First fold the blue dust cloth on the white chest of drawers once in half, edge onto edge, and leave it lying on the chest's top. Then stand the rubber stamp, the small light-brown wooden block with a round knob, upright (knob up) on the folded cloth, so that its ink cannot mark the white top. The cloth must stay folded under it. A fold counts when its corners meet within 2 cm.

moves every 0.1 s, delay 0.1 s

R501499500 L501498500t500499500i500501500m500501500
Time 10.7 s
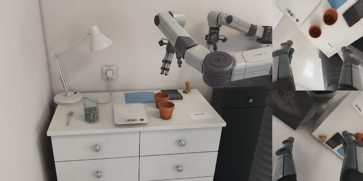C523 R616600614500600500437500422126t500425646i512574647m488574647e706569636 L547594541500600500563500578126t500575645i512426647m488426647e575567457

R500498499500500501500 L501499501t500494500i500506500m500506500
R497496497500500502500e498494501 L501501502500502500500t500488500i500512500m500512500e499497503
R492492495499500505500e498488502 L500503505500504500500t500488500i500512500m500512500e499495504
R486488493499500508500e496488501 L499505508500505501500t500490500i500511500m500511500e499494507
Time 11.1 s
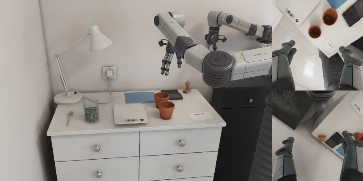C523 R615599614498600500437499422126t500425646i512574647m488574647e706568636 L547595542500600500564500577115t500567646i512435647m488435647e575567457

R480483490499500511500 L498509512500507501500t500493500i500511500m500511500e499494510
R474479487499500513500 L496512515500509500500t500495500i500511500m500511500e499493512
R470474485498500515500 L495513516500510500500t500495500i500511500m500511500e499495515
R469471485498500517500 L495514517500511501500t500494500i500511500m500511500
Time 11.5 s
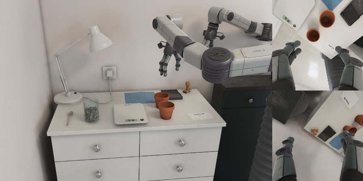C523 R605592609482598498438488422126t500425646i512574647m488574647e704565636 L545599547500600499572500569092t500557646i512448647m488448647e574564460

R469469484498500517500 L496515518500512501500t500493500i500511500m500511500
R470467484498500517500 L496514518500512501500t500492500i500512500m500512500
R470464483498500518500 L495514518500511501500t500491500i500512500m500512500
R472464485498500517500e486502491 L495514518501511501500t500491500i500512500m500512500
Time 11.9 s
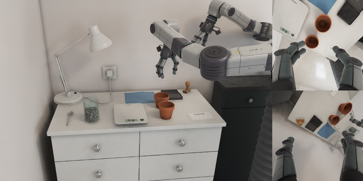C523 R590579603459591495443471423126t500425646i512574647m488574647e699564634 L543606555499600499583501556071t500549646i512461647m488461647e574565467

R472461485498500517500 L496514518501511500500t500491500i500512500m500512500
R473461485498500517500 L496514518500511501500t500491500i500513500m500513500
R474458485498500517500 L495515518500512501500t500489500i500506500m500506500
R476458485498500517500 L495514518500511501500t500488500i500506500m500506500
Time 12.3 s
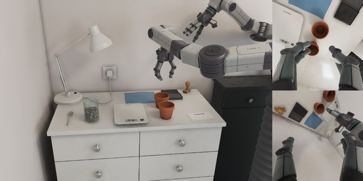C523 R578563596439579493452456424126t500425646i512574647m488574647e693563630 L540613563499600499591502542046t500539646i512475647m488475647e576565475

R478456485499500517500 L495514518500511501500t500487500
R478454484499500517500 L496515519500512501500t500498499i500503499m500503499
R480454486498500517500 L496514517500511501500t500491497i500508498m500508498
R482455486498500516500 L496513516500510501500t500496500i500501500m500501500
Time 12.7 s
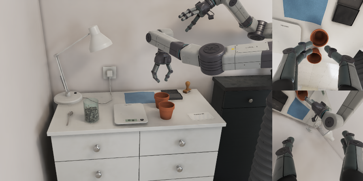C523 R567545590422562491464445425126t500425646i512574647m488574647e688561627 L537620571498600499597502526032t500528646i512479647m488479647e578565484

R486459488498500514500 L496511515501509501500t500493499i500503499m500503499
R490466490499500512500 L498509512501508500500t500488496i500507497m500507497
R494475493499500509500 L499506508500506500500t500499500i500497500m500497500
R497484495499500506500 L500503505500503501500
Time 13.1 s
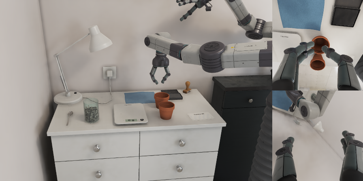C523 R560529585412546490475437426126t500425646i512574647m488574647e683558624 L535625576498600500599502513015t500517643i512485644m488485644e581565492

R499490498 L500500503500502501500i500494502m500494502
hold
Lt500501501
hold
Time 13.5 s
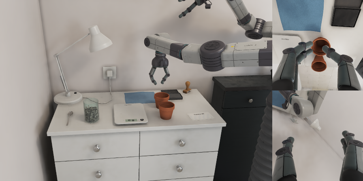C523 R559525584410543490477436427126t500425646i512574647m488574647e682558623 L535626578498600500599502511025t500522645i512480646m488480646e582565495

L502499499
hold
hold
R503498500
hold
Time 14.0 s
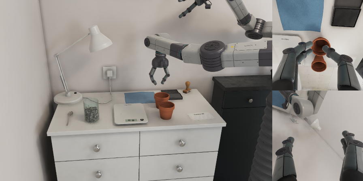C523 R559526584410543490477436427126t500425646i512574647m488574647e682558623 L535626578498600500599502511025t500522646i512480646m488480646e582565495

hold
hold
R502498499 L502497499
R502497499
Re499500501 Le500503503
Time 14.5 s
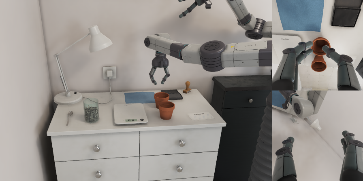C523 R560525584410543490477436427126t500425646i512574647m488574647e682558623 L535626578498600500599502511025t500522646i512480646m488480646e582565495

hold
Re497504501 Le498507502
Re495504500 L501496500e497506502
Re494507501 Le496510501
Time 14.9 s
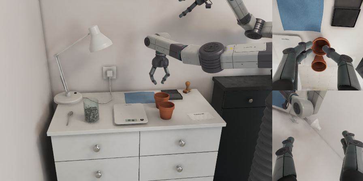C523 R560525584410543490478436427126t500425646i512574647m488574647e682558623 L535625578497600500599503511025t500522646i512480646m488480646e581567494

R502496500500500501500e494505500 L501496500e495509501
Re493506500 Le495510501
R502497499e492507500 Le495511501
Re491507500 Le494512501
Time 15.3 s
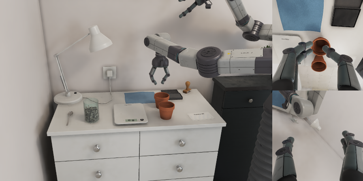C523 R560525585410543490478436427126t500425646i512574647m488574647e679561624 L535625578497600500599503511025t500522646i512480646m488480646e579571493

R502497499e491508500 L501497499e493513501
Re490508500 Le493514502
Re490509500 Le492515502
Re489509500 Le492516502
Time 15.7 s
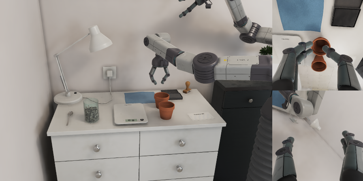C523 R560525584410543490478436427126t500425646i512574647m488574647e676564624 L535625578497600500599503511025t500522646i512480646m488480646e575577492

Re489509499 Le492517503
Re489509499 L502496500e492516503
R503497499e489509499 Le491516503
Re488509499 Le491517504
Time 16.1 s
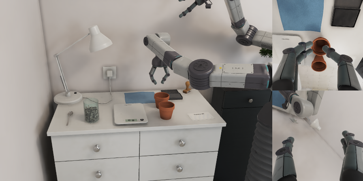C523 R560525584410543490478436427126t500425646i512574647m488574647e671568624 L535625577497600500599503511025t500522646i512480646m488480646e571584491

Re488510499 Le491518505
Re488510499 Le491518505
Re488510498 Le491518505
Re489509498 Le491518506
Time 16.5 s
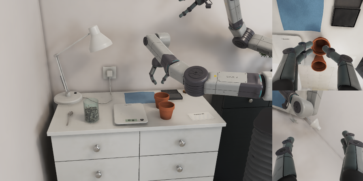C523 R560525584410543490478436427126t500425646i512574647m488574647e667571624 L535625578498600500599502511025t500522646i512480646m488480646e566592492

Re489509498 Le491518507
Re489510497 Le491519508
R502499500e489510497 Le491518508
Re489509497 Le491516507
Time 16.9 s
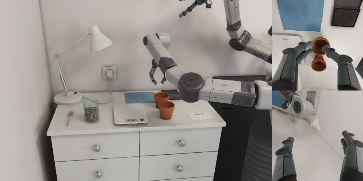C523 R560525584410543490478436427126t500425646i512574647m488574647e662575623 L535625577497600500599503511025t500522646i512480646m488480646e562599493

Re490509496 L502499499e490512505
Re490509495 Le491507504
Re492508496 Le493504503
R503498499e493507496 Le494502503
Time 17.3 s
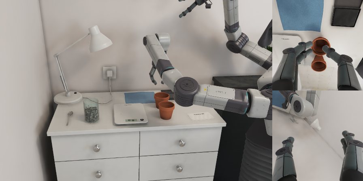C523 R560525584410543490478436427126t500425646i512574647m488574647e658578622 L535625577497600500599503511025t500522646i512480646m488480646e558605494

R502500500e494507497 Le495503503
Re495507497 L501500501e496503504
L501500501e497502504
Le498503503
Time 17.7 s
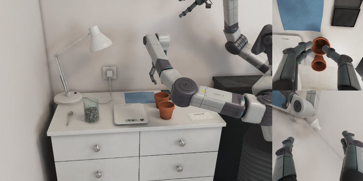C523 R560525584410543490478436427126t500425646i512574647m488574647e656580620 L535625577497600500599503511025t500522646i512480646m488480646e555605494

R502499500
R502500500e497505499 L502500500e499503503
Re496507499
hold
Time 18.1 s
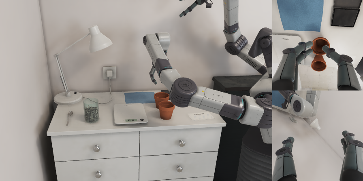C523 R560525584410543490478436427126t500425646i512574647m488574647e655580619 L535625577497600500599503511025t500522646i512480646m488480646e554605493

hold
hold
hold
L501500500
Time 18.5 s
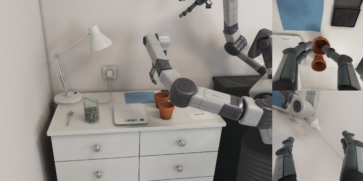C523 R560525584410542490478436427126t500425646i512574647m488574647e655581619 L535625577497600500599503511025t500522646i512480646m488480646e554606494

hold
L501500503
L500501507
L499502516e505492516
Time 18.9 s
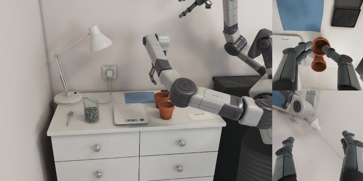C523 R560525584410543490478436427126t500425646i512574647m488574647e655581619 L535626578498600500599502511025t500522646i512480646m488480646e554606494

L497505525e509485522
L495509532500499500500e513484528
L494513536e515491535
L495517533
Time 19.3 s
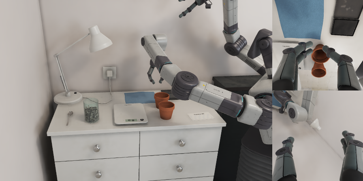C523 R560525584410543490478436427126t500425646i512574647m488574647e655581619 L533629589498600499599502512025t500522646i512480646m488480646e557600502

L496523529
L496525523
L498523517501500501500
L499518512
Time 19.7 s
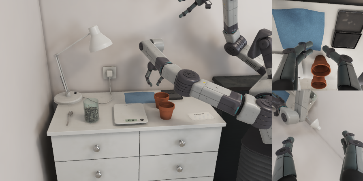C523 R560525585410543490478436427126t500425646i512574647m488574647e655581619 L530638601498600499599502512025t500522646i512480646m488480646e562602514

L500512507
L501505503
hold
hold
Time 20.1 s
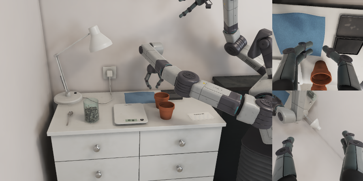C523 R560525584410543490478436427126t500425646i512574647m488574647e655581619 L530643604498600500599502512025t500522646i512480646m488480646e563604517

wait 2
L502499499
L503498498
hold
L502498499
hold
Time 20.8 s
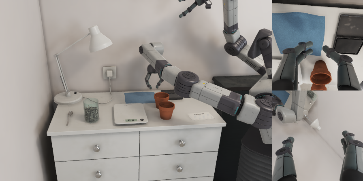C523 R560525584410543490478436427126t500425646i512574647m488574647e655581619 L530643603497600500599503512025t500522646i512480646m488480646e562604516

hold
L502504500
L502510500
L502518500
L503522500
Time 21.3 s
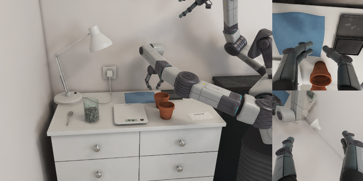C523 R560525584410543490478436427126t500425646i512574647m488574647e655581619 L530645603498600500599502512025t500522646i512480646m488480646e562606516

L503523500
L502519500
L501513500
L502508499
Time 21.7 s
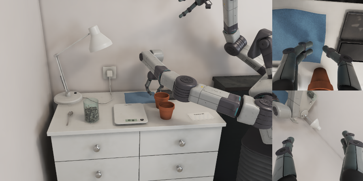C523 R560525584410543490478436427126t500425646i512574647m488574647e655581619 L531655604497600500599503512025t500522646i512480646m488480646e561610514

L502505499
L501504499
L501502500
hold
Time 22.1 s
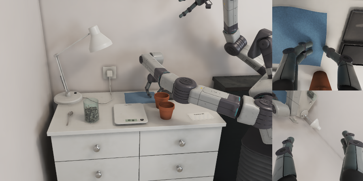C523 R560525584410543490478436427126t500425646i512574647m488574647e655581619 L531658604498600500599502512025t500522646i512480646m488480646e560612514

hold
L502500499
L502501499t500501500
hold
L501501499
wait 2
Lt500496500i500504500m500504500
L501502500
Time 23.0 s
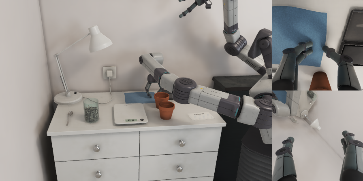C523 R560525584410543490478436427126t500425646i512574647m488574647e655581619 L531658604498600500599502512025t500521645i512480646m488480646e560612514

Li500504500m500504500
Lt500496500i500504500m500504500
Lt500496500i500504500m500504500
R501499500 Li500504500m500504500
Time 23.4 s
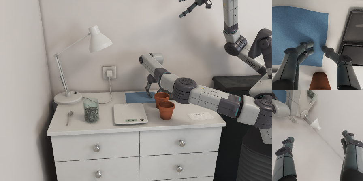C523 R560525584410543490478436427126t500425646i512574647m488574647e655581619 L531658604498600500599502512018t500519645i512483646m488483646e560612514

Lt500496500i500504500m500504500
Lt500496500i500504500m500504500
Lt500496500i500504500m500504500
L500502498t500496500i500504500m500504500
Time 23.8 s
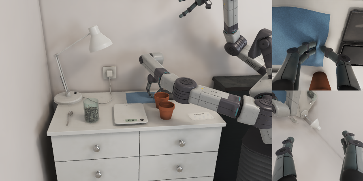C523 R560525584410543490478436427126t500425646i512574647m488574647e655581619 L531658604498600500599502512010t500516645i512488646m488488646e560612514

Lt500496500i500504500m500504500
Lt500496500i500504500m500504500
Lt500496500i500505500m500504500
Lt500496500i500505500m500504500
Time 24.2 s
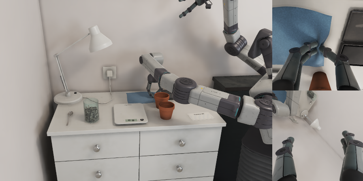C523 R560525585410543490478436427126t500425646i512574647m488574647e655581619 L531658604498600500599502512003t500512645i512492646m488492646e560612514

Lt500496500i500505500m500504500
Lt500496500i500505500m500504500
Lt500495500m500505500
Lt500497500
L502500499t500495498i500504498m500504498
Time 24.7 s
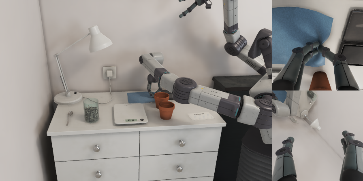C523 R560525584410543490478436427126t500425646i512574647m488574647e655581619 L531658604498600500599502512000t500509646i512496648m488496647e560612514

L504496499t500492496i500507497m500506497
L507488500
L510478500
L514474500
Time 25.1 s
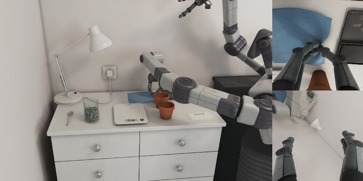C523 R559525585410543490478436427126t500425646i512574647m488574647e655581619 L532655604498600500599502512000t500509646i512497647m488497647e560611514

L516476500t500492497
L519477502500500499500
L523478503
L525480503500500498500
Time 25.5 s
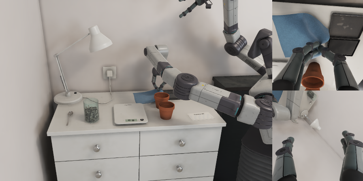C523 R560525584410543490478436427126t500425646i512574647m488574647e655581619 L539646604498600500599502512000t500509646i512497647m488496647e561607514

L525481502
L520486501
L514490501
L507495500500500499500
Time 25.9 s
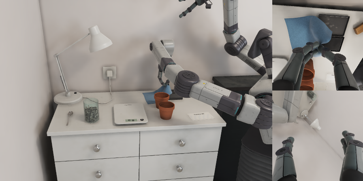C523 R560525584410543490478436427126t500425646i512574647m488574647e655581619 L548639605499600500599501512000t500509646i512497647m488496647e562604515

hold
hold
hold
hold
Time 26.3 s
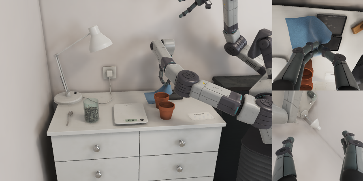C523 R560525585410543490478436427126t500425646i512574647m488574647e655581619 L549639606500600500599500512000t500509646i512497647m488496647e562603515

hold
hold
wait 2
L499499499501500498500
L495500498502500496500
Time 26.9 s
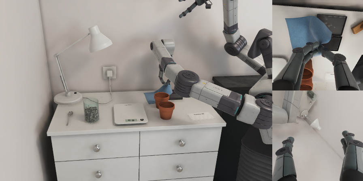C523 R560525584410543490478436427126t500425646i512574647m488574647e655581619 L549639606500600500599500512000t500509646i512497647m488496647e562603515

L488502496503500491500
L483504495505500487500
L478506494506500484500
L476507494507500483500
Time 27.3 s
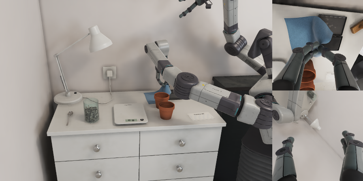C523 R560525585410543490478436427126t500425646i512574647m488574647e655581619 L544640605512599505599487512000t500509646i512497647m488497647e561607514

L476510494506500484500
L476513494505500487500
L477515494505501489500
L478517494504501491500
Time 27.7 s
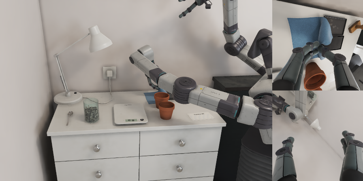C523 R560525584410543490478436427126t500425646i512574647m488574647e655581619 L534644603534593513593464509000t500509646i512497647m488497647e561612516

L484519495503500494500
L491517496
L495514496500500499500
L499509497
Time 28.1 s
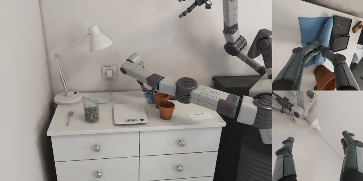C523 R560525584410543490478436427126t500425646i512574647m488574647e655581619 L526652601544588517589455507000t500509646i512497647m488497647e565615523

L504504497500500501500e505503509
L504501496e498505498
Le499503499
hold
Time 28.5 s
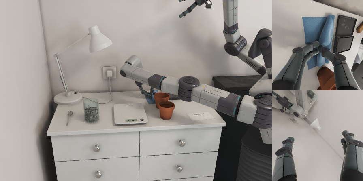C523 R560525585410543490478436427126t500425646i512574647m488574647e655581619 L524655601544588517589455507000t500509646i512497647m488497647e568615528

hold
hold
hold
hold
hold
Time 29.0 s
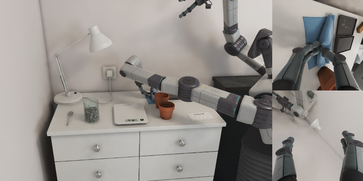C523 R560525584410543490478436427126t500425646i512574647m488574647e655581619 L524655601544588517589455507000t500509646i512497647m488497647e568615527

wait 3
Lt500494497i500505498m500504498
Lt500501499i500497499m500496499
Lt500509499i500487499m500488499
Lt500511500i500485500m500485500
Lt500511500i500486500m500487500
Lt500505500i500493500
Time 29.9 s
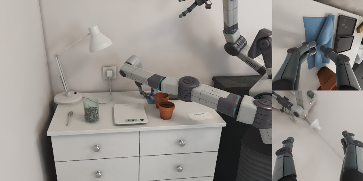C523 R560525584410543490478436427126t500425646i512574647m488574647e655581619 L524655601544588517589455507014t500517646i512486647m488486646e568615527

Lm500497500
hold
L505496497500500502500
L504491497499500504500
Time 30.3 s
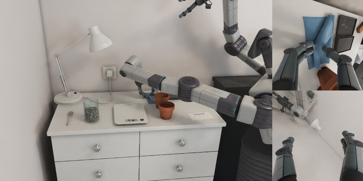C523 R560525584410543490478436427126t500425646i512574647m488574647e655581619 L524655601544588517589455507022t500520645i512481647m488481646e568615527

L502483496499499509500
L501475496499498514500
L500470495498498517500
L499467498498498518500
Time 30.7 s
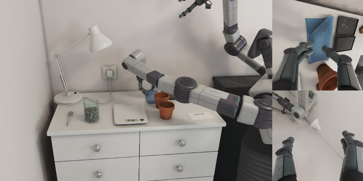C523 R560525584410543490478436427126t500425646i512574647m488574647e655581619 L523647600529594516595469509022t500520645i512481647m488481646e562612518

L500471500498498516500
L500479499498498511500
L500488500499499506500
L501494500
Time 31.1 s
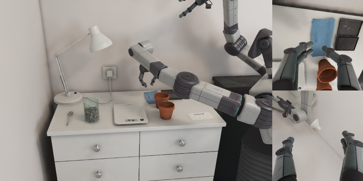C523 R560525584410543490478436427126t500425646i512574647m488574647e655581619 L522637600510599513599489513022t500520645i512481647m488481646e561605513

hold
L502498499
hold
hold
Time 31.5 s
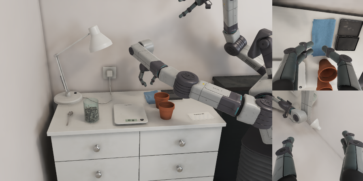C523 R560525584410543490478436427126t500425646i512574647m488574647e655581619 L521637600509599513599490513022t500520645i512481647m488481646e561604513

hold
hold
L503499500
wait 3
L505498500500499500500t500506500i500494500m500494500
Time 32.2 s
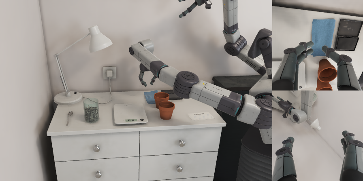C523 R560525584410543490478436427126t500425646i512574647m488574647e655581619 L522637601509599513599490512022t500520645i512481647m488481646e561604513

L510497501500496500500t500511500i500488500m500489500
L517496504501493500500t500512500i500488500m500488500
L524496506501490499500i500491500
L532495508502486499500
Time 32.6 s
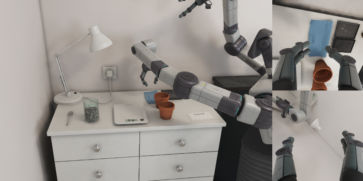C523 R560525584410543490478436427126t500425646i512574647m488574647e655581619 L526636602508599515598489519043t500530645i512471647m488471647e560604511

L537494510502484499500
L538494510502483498500
L539494512502482498500
L539495511501482498500
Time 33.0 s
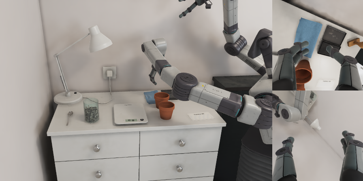C523 R560525584410543490478436427126t500425646i512574647m488574647e655581619 L541634606506598519590486541048t500533645i512468647m488468647e559604507

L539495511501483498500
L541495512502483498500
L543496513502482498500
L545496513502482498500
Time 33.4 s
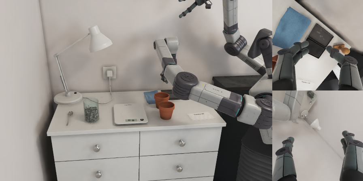C523 R560525584410543490478436427126t500425646i512574647m488574647e655581619 L557633611503597522576483562048t500533645i512468647m488468647e559603508

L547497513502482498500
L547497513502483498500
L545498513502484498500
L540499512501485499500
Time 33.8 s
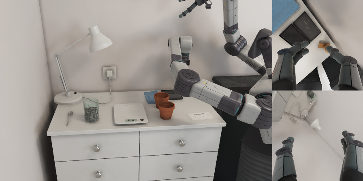C523 R560525585410543490478436427126t500425646i512574647m488574647e655581619 L576632617500597525558480579048t500533645i512468647m488468647e561601512

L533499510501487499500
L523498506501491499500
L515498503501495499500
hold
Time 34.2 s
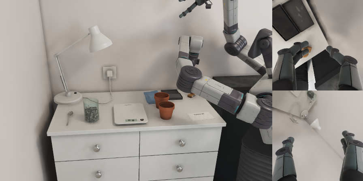C523 R560525585410543490478435427126t500425646i512574647m488574647e655581619 L588632621496596526543478587048t500533645i512468647m488468647e565599518

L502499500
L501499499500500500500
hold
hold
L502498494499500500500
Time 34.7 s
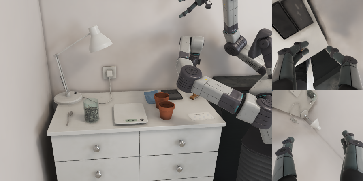C523 R560525585410543490478436427126t500425646i512574647m488574647e655581619 L589633621497596526543477588048t500533645i512468647m488468647e565599518

L504499487498500500500
L507500476496500500500
L510502467493500499500
L511502461492500499500
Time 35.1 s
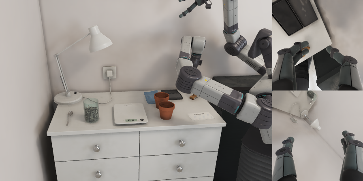C523 R560525585410543490478435427126t500425646i512574647m488574647e655581619 L590633616497597524542480588048t500533645i512468647m488468647e564599516

L511502462492500499500
L508501471494500499500
L506500483496500499500
L503500491
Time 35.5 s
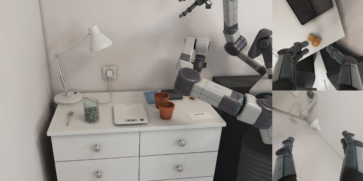C523 R560525584410543490478436427126t500425646i512574647m488574647e655581619 L594634601498599514542489590048t500533645i512468647m488468647e561599509

hold
hold
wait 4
L500498500
hold
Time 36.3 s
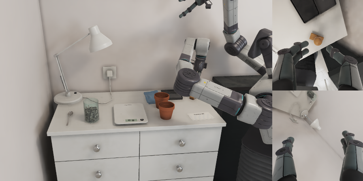C523 R560525585410543490478436427126t500425646i512574647m488574647e655581619 L595635599498599512542490590048t500533645i512468647m488468647e560599508

hold
hold
L501502500
L501506501
L500511501
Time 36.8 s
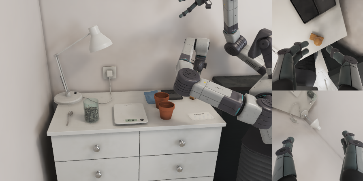C523 R560525585410543490478436427126t500425646i512574647m488574647e655581619 L595635599498599512542490590048t500533645i512468647m488468647e560599508

L499514502
L499515502
L500514501
L501511501
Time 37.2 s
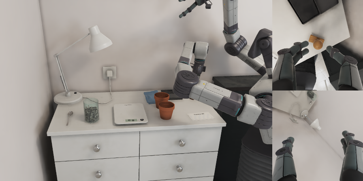C523 R560525585410543490478436427126t500425646i512574647m488574647e655581619 L594641600498599512542490590048t500533645i512468647m488468647e560602509

L501508500
L501503500
hold
L501499500
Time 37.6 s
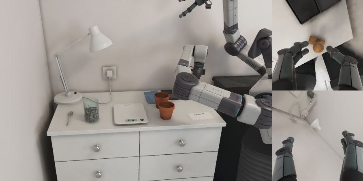C523 R560525585410543490478436427126t500425646i512574647m488574647e655581619 L594645601498599512542490590048t500533645i512468647m488468647e559604509

hold
Lt500497500i500503500m500503500
Lt500495500i500505500m500505500
Li500505500
Lt500495500i500505500m500505500
Lt500495500i500505500m500505500
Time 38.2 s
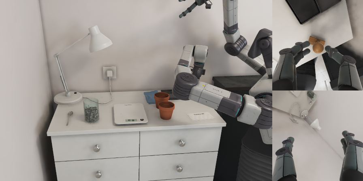C523 R560525585410543490478436427126t500425646i512574647m488574647e655581619 L594645601498599512542490590039t500529645i512472647m488472647e559604509

Lt500495500i500505500m500505500
Lt500495500i500505500m500505500
Lt500495500i500505500m500505500
Lt500495500i500505500m500505500
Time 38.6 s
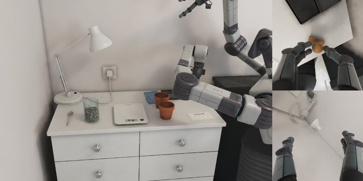C523 R560525585410543490478436427126t500425646i512574647m488574647e655581619 L594645601498599512542490590028t500523645i512478647m488478647e559604509

Lt500495500i500505500m500505500
Lt500498499i500502499m500501499
Lt500495498i500504499m500503499
Lt500492497i500506498m500506498
Lt500491497
Lt500491497i500507498m500507498
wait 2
L501494500
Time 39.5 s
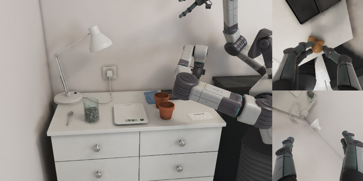C523 R560525585410543490478436427126t500425646i512574647m488574647e655581619 L594645601498599512542490590023t500520645i512480647m488480647e559604509

L500488500
L496479500
L491472499500499500500
L478471500500495500500
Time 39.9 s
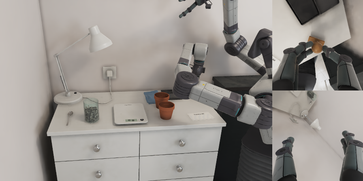C523 R560525585410543490478436427126t500425646i512574647m488574647e655581619 L593641601498599512542490590023t500520645i512480647m488480647e560603509

L465478501500490500500
L453487502500486500500
L447495502500484500500e498499494
L445498502500484501500e499499497
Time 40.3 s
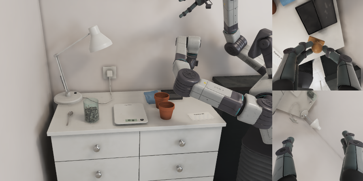C523 R560525584410543490478436427126t500425646i512574647m488574647e655581619 L579632601497599512530490595023t500520645i512480647m488480647e560599507

L444498501500484501500
L444498502500484501500
L445499502500484501500
L448500502500485501500
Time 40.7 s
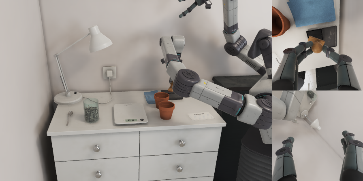C523 R560525585410543490478436427126t500425646i512574647m488574647e655581619 L558632602495599511510490599023t500520645i512480647m488480647e559599505

L452502502500487501500
L463509502500490501500
L475516501501493501500
L486519500
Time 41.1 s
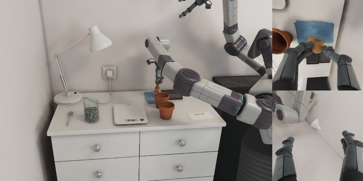C523 R560525584410543490478436427126t500425646i512574647m488574647e655581619 L535634603493599509488491599023t500520645i512480647m488480647e561600509

L493518499
L498513500
L501508500
L502506500
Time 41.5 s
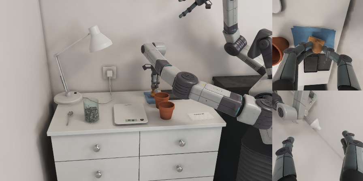C523 R560525584410543490478436427126t500425646i512574647m488574647e655581619 L530641603492599509486490598023t500520645i512480647m488480647e559603509

L502505499
hold
hold
hold
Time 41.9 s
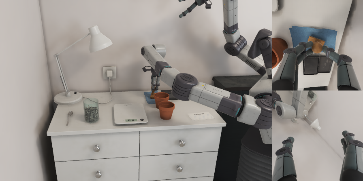C523 R560525584410543490478436427126t500425646i512574647m488574647e655581619 L530644603492599509486489598023t500520645i512480647m488480647e559605508

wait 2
Lt500496499i500504499m500504499
Lt500501500i500501500m500501500
Li500499500m500499500
Lt500501500i500498500m500498500
Lt500501500i500497500m500497500
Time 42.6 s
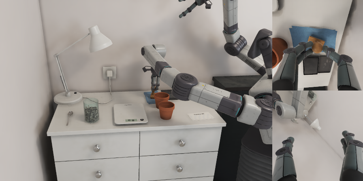C523 R560525584410543490478436427126t500425646i512574647m488574647e655581619 L530644603492599509486489598025t500522646i512479647m488479647e559604508

Lt500503500i500497500m500497500
Lt500508500i500492500m500492500
Lt500508500
hold
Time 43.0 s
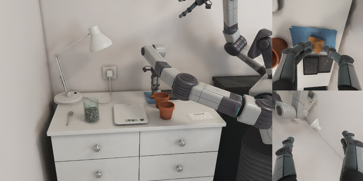C523 R560525584410543490478436427126t500425646i512574647m488574647e655581619 L530644603492599509486489598032t500525646i512476647m488476647e559604508

hold
hold
hold
L501496500
L502491499
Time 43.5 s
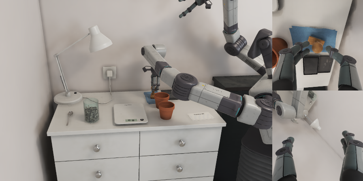C523 R560525584410543490478436427126t500425646i512574647m488574647e655581619 L530644603492599509486490598043t500531646i512470647m488470647e559604508

L503481498
L504470497
L507464493
L512462488
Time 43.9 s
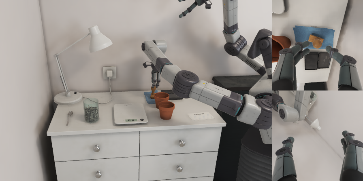C523 R560525584410543490478436427126t500425646i512574647m488574647e655581619 L531636603492599509486489598043t500531646i512470647m488470647e560601508

L516467481
L521475476
L520484476
L516489482
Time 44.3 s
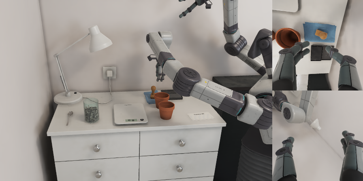C523 R560525584410543490478436427126t500425646i512574647m488574647e655581619 L538624594491599510486489598043t500531646i512470647m488470647e559596502

L509495491499500499500
L505498497
hold
hold
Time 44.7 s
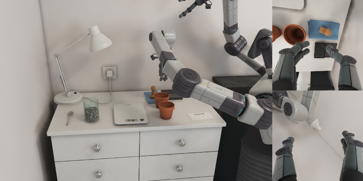C523 R560525585410543490478436427126t500425646i512574647m488574647e655581619 L541622591492599509486490598043t500531646i512470647m488470647e558596498

hold
hold
hold
hold
hold
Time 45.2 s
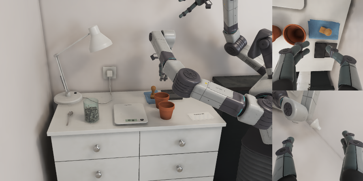C523 R560525584410543490478436427126t500425646i512574647m488574647e655581619 L541622591492599509486490598043t500531646i512470647m488470647e558596498

hold
hold
hold
hold
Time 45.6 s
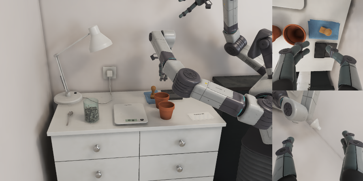C523 R560525584410543490478436427126t500425646i512574647m488574647e655581619 L541622591492599509486490599043t500531646i512470647m488470647e558596498

hold
hold
hold
hold
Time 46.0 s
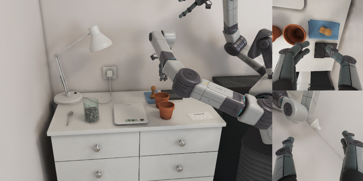C523 R560525584410543490478436427126t500425646i512574647m488574647e655581619 L541622591492599509486490599043t500531646i512470647m488470647e558596498

done
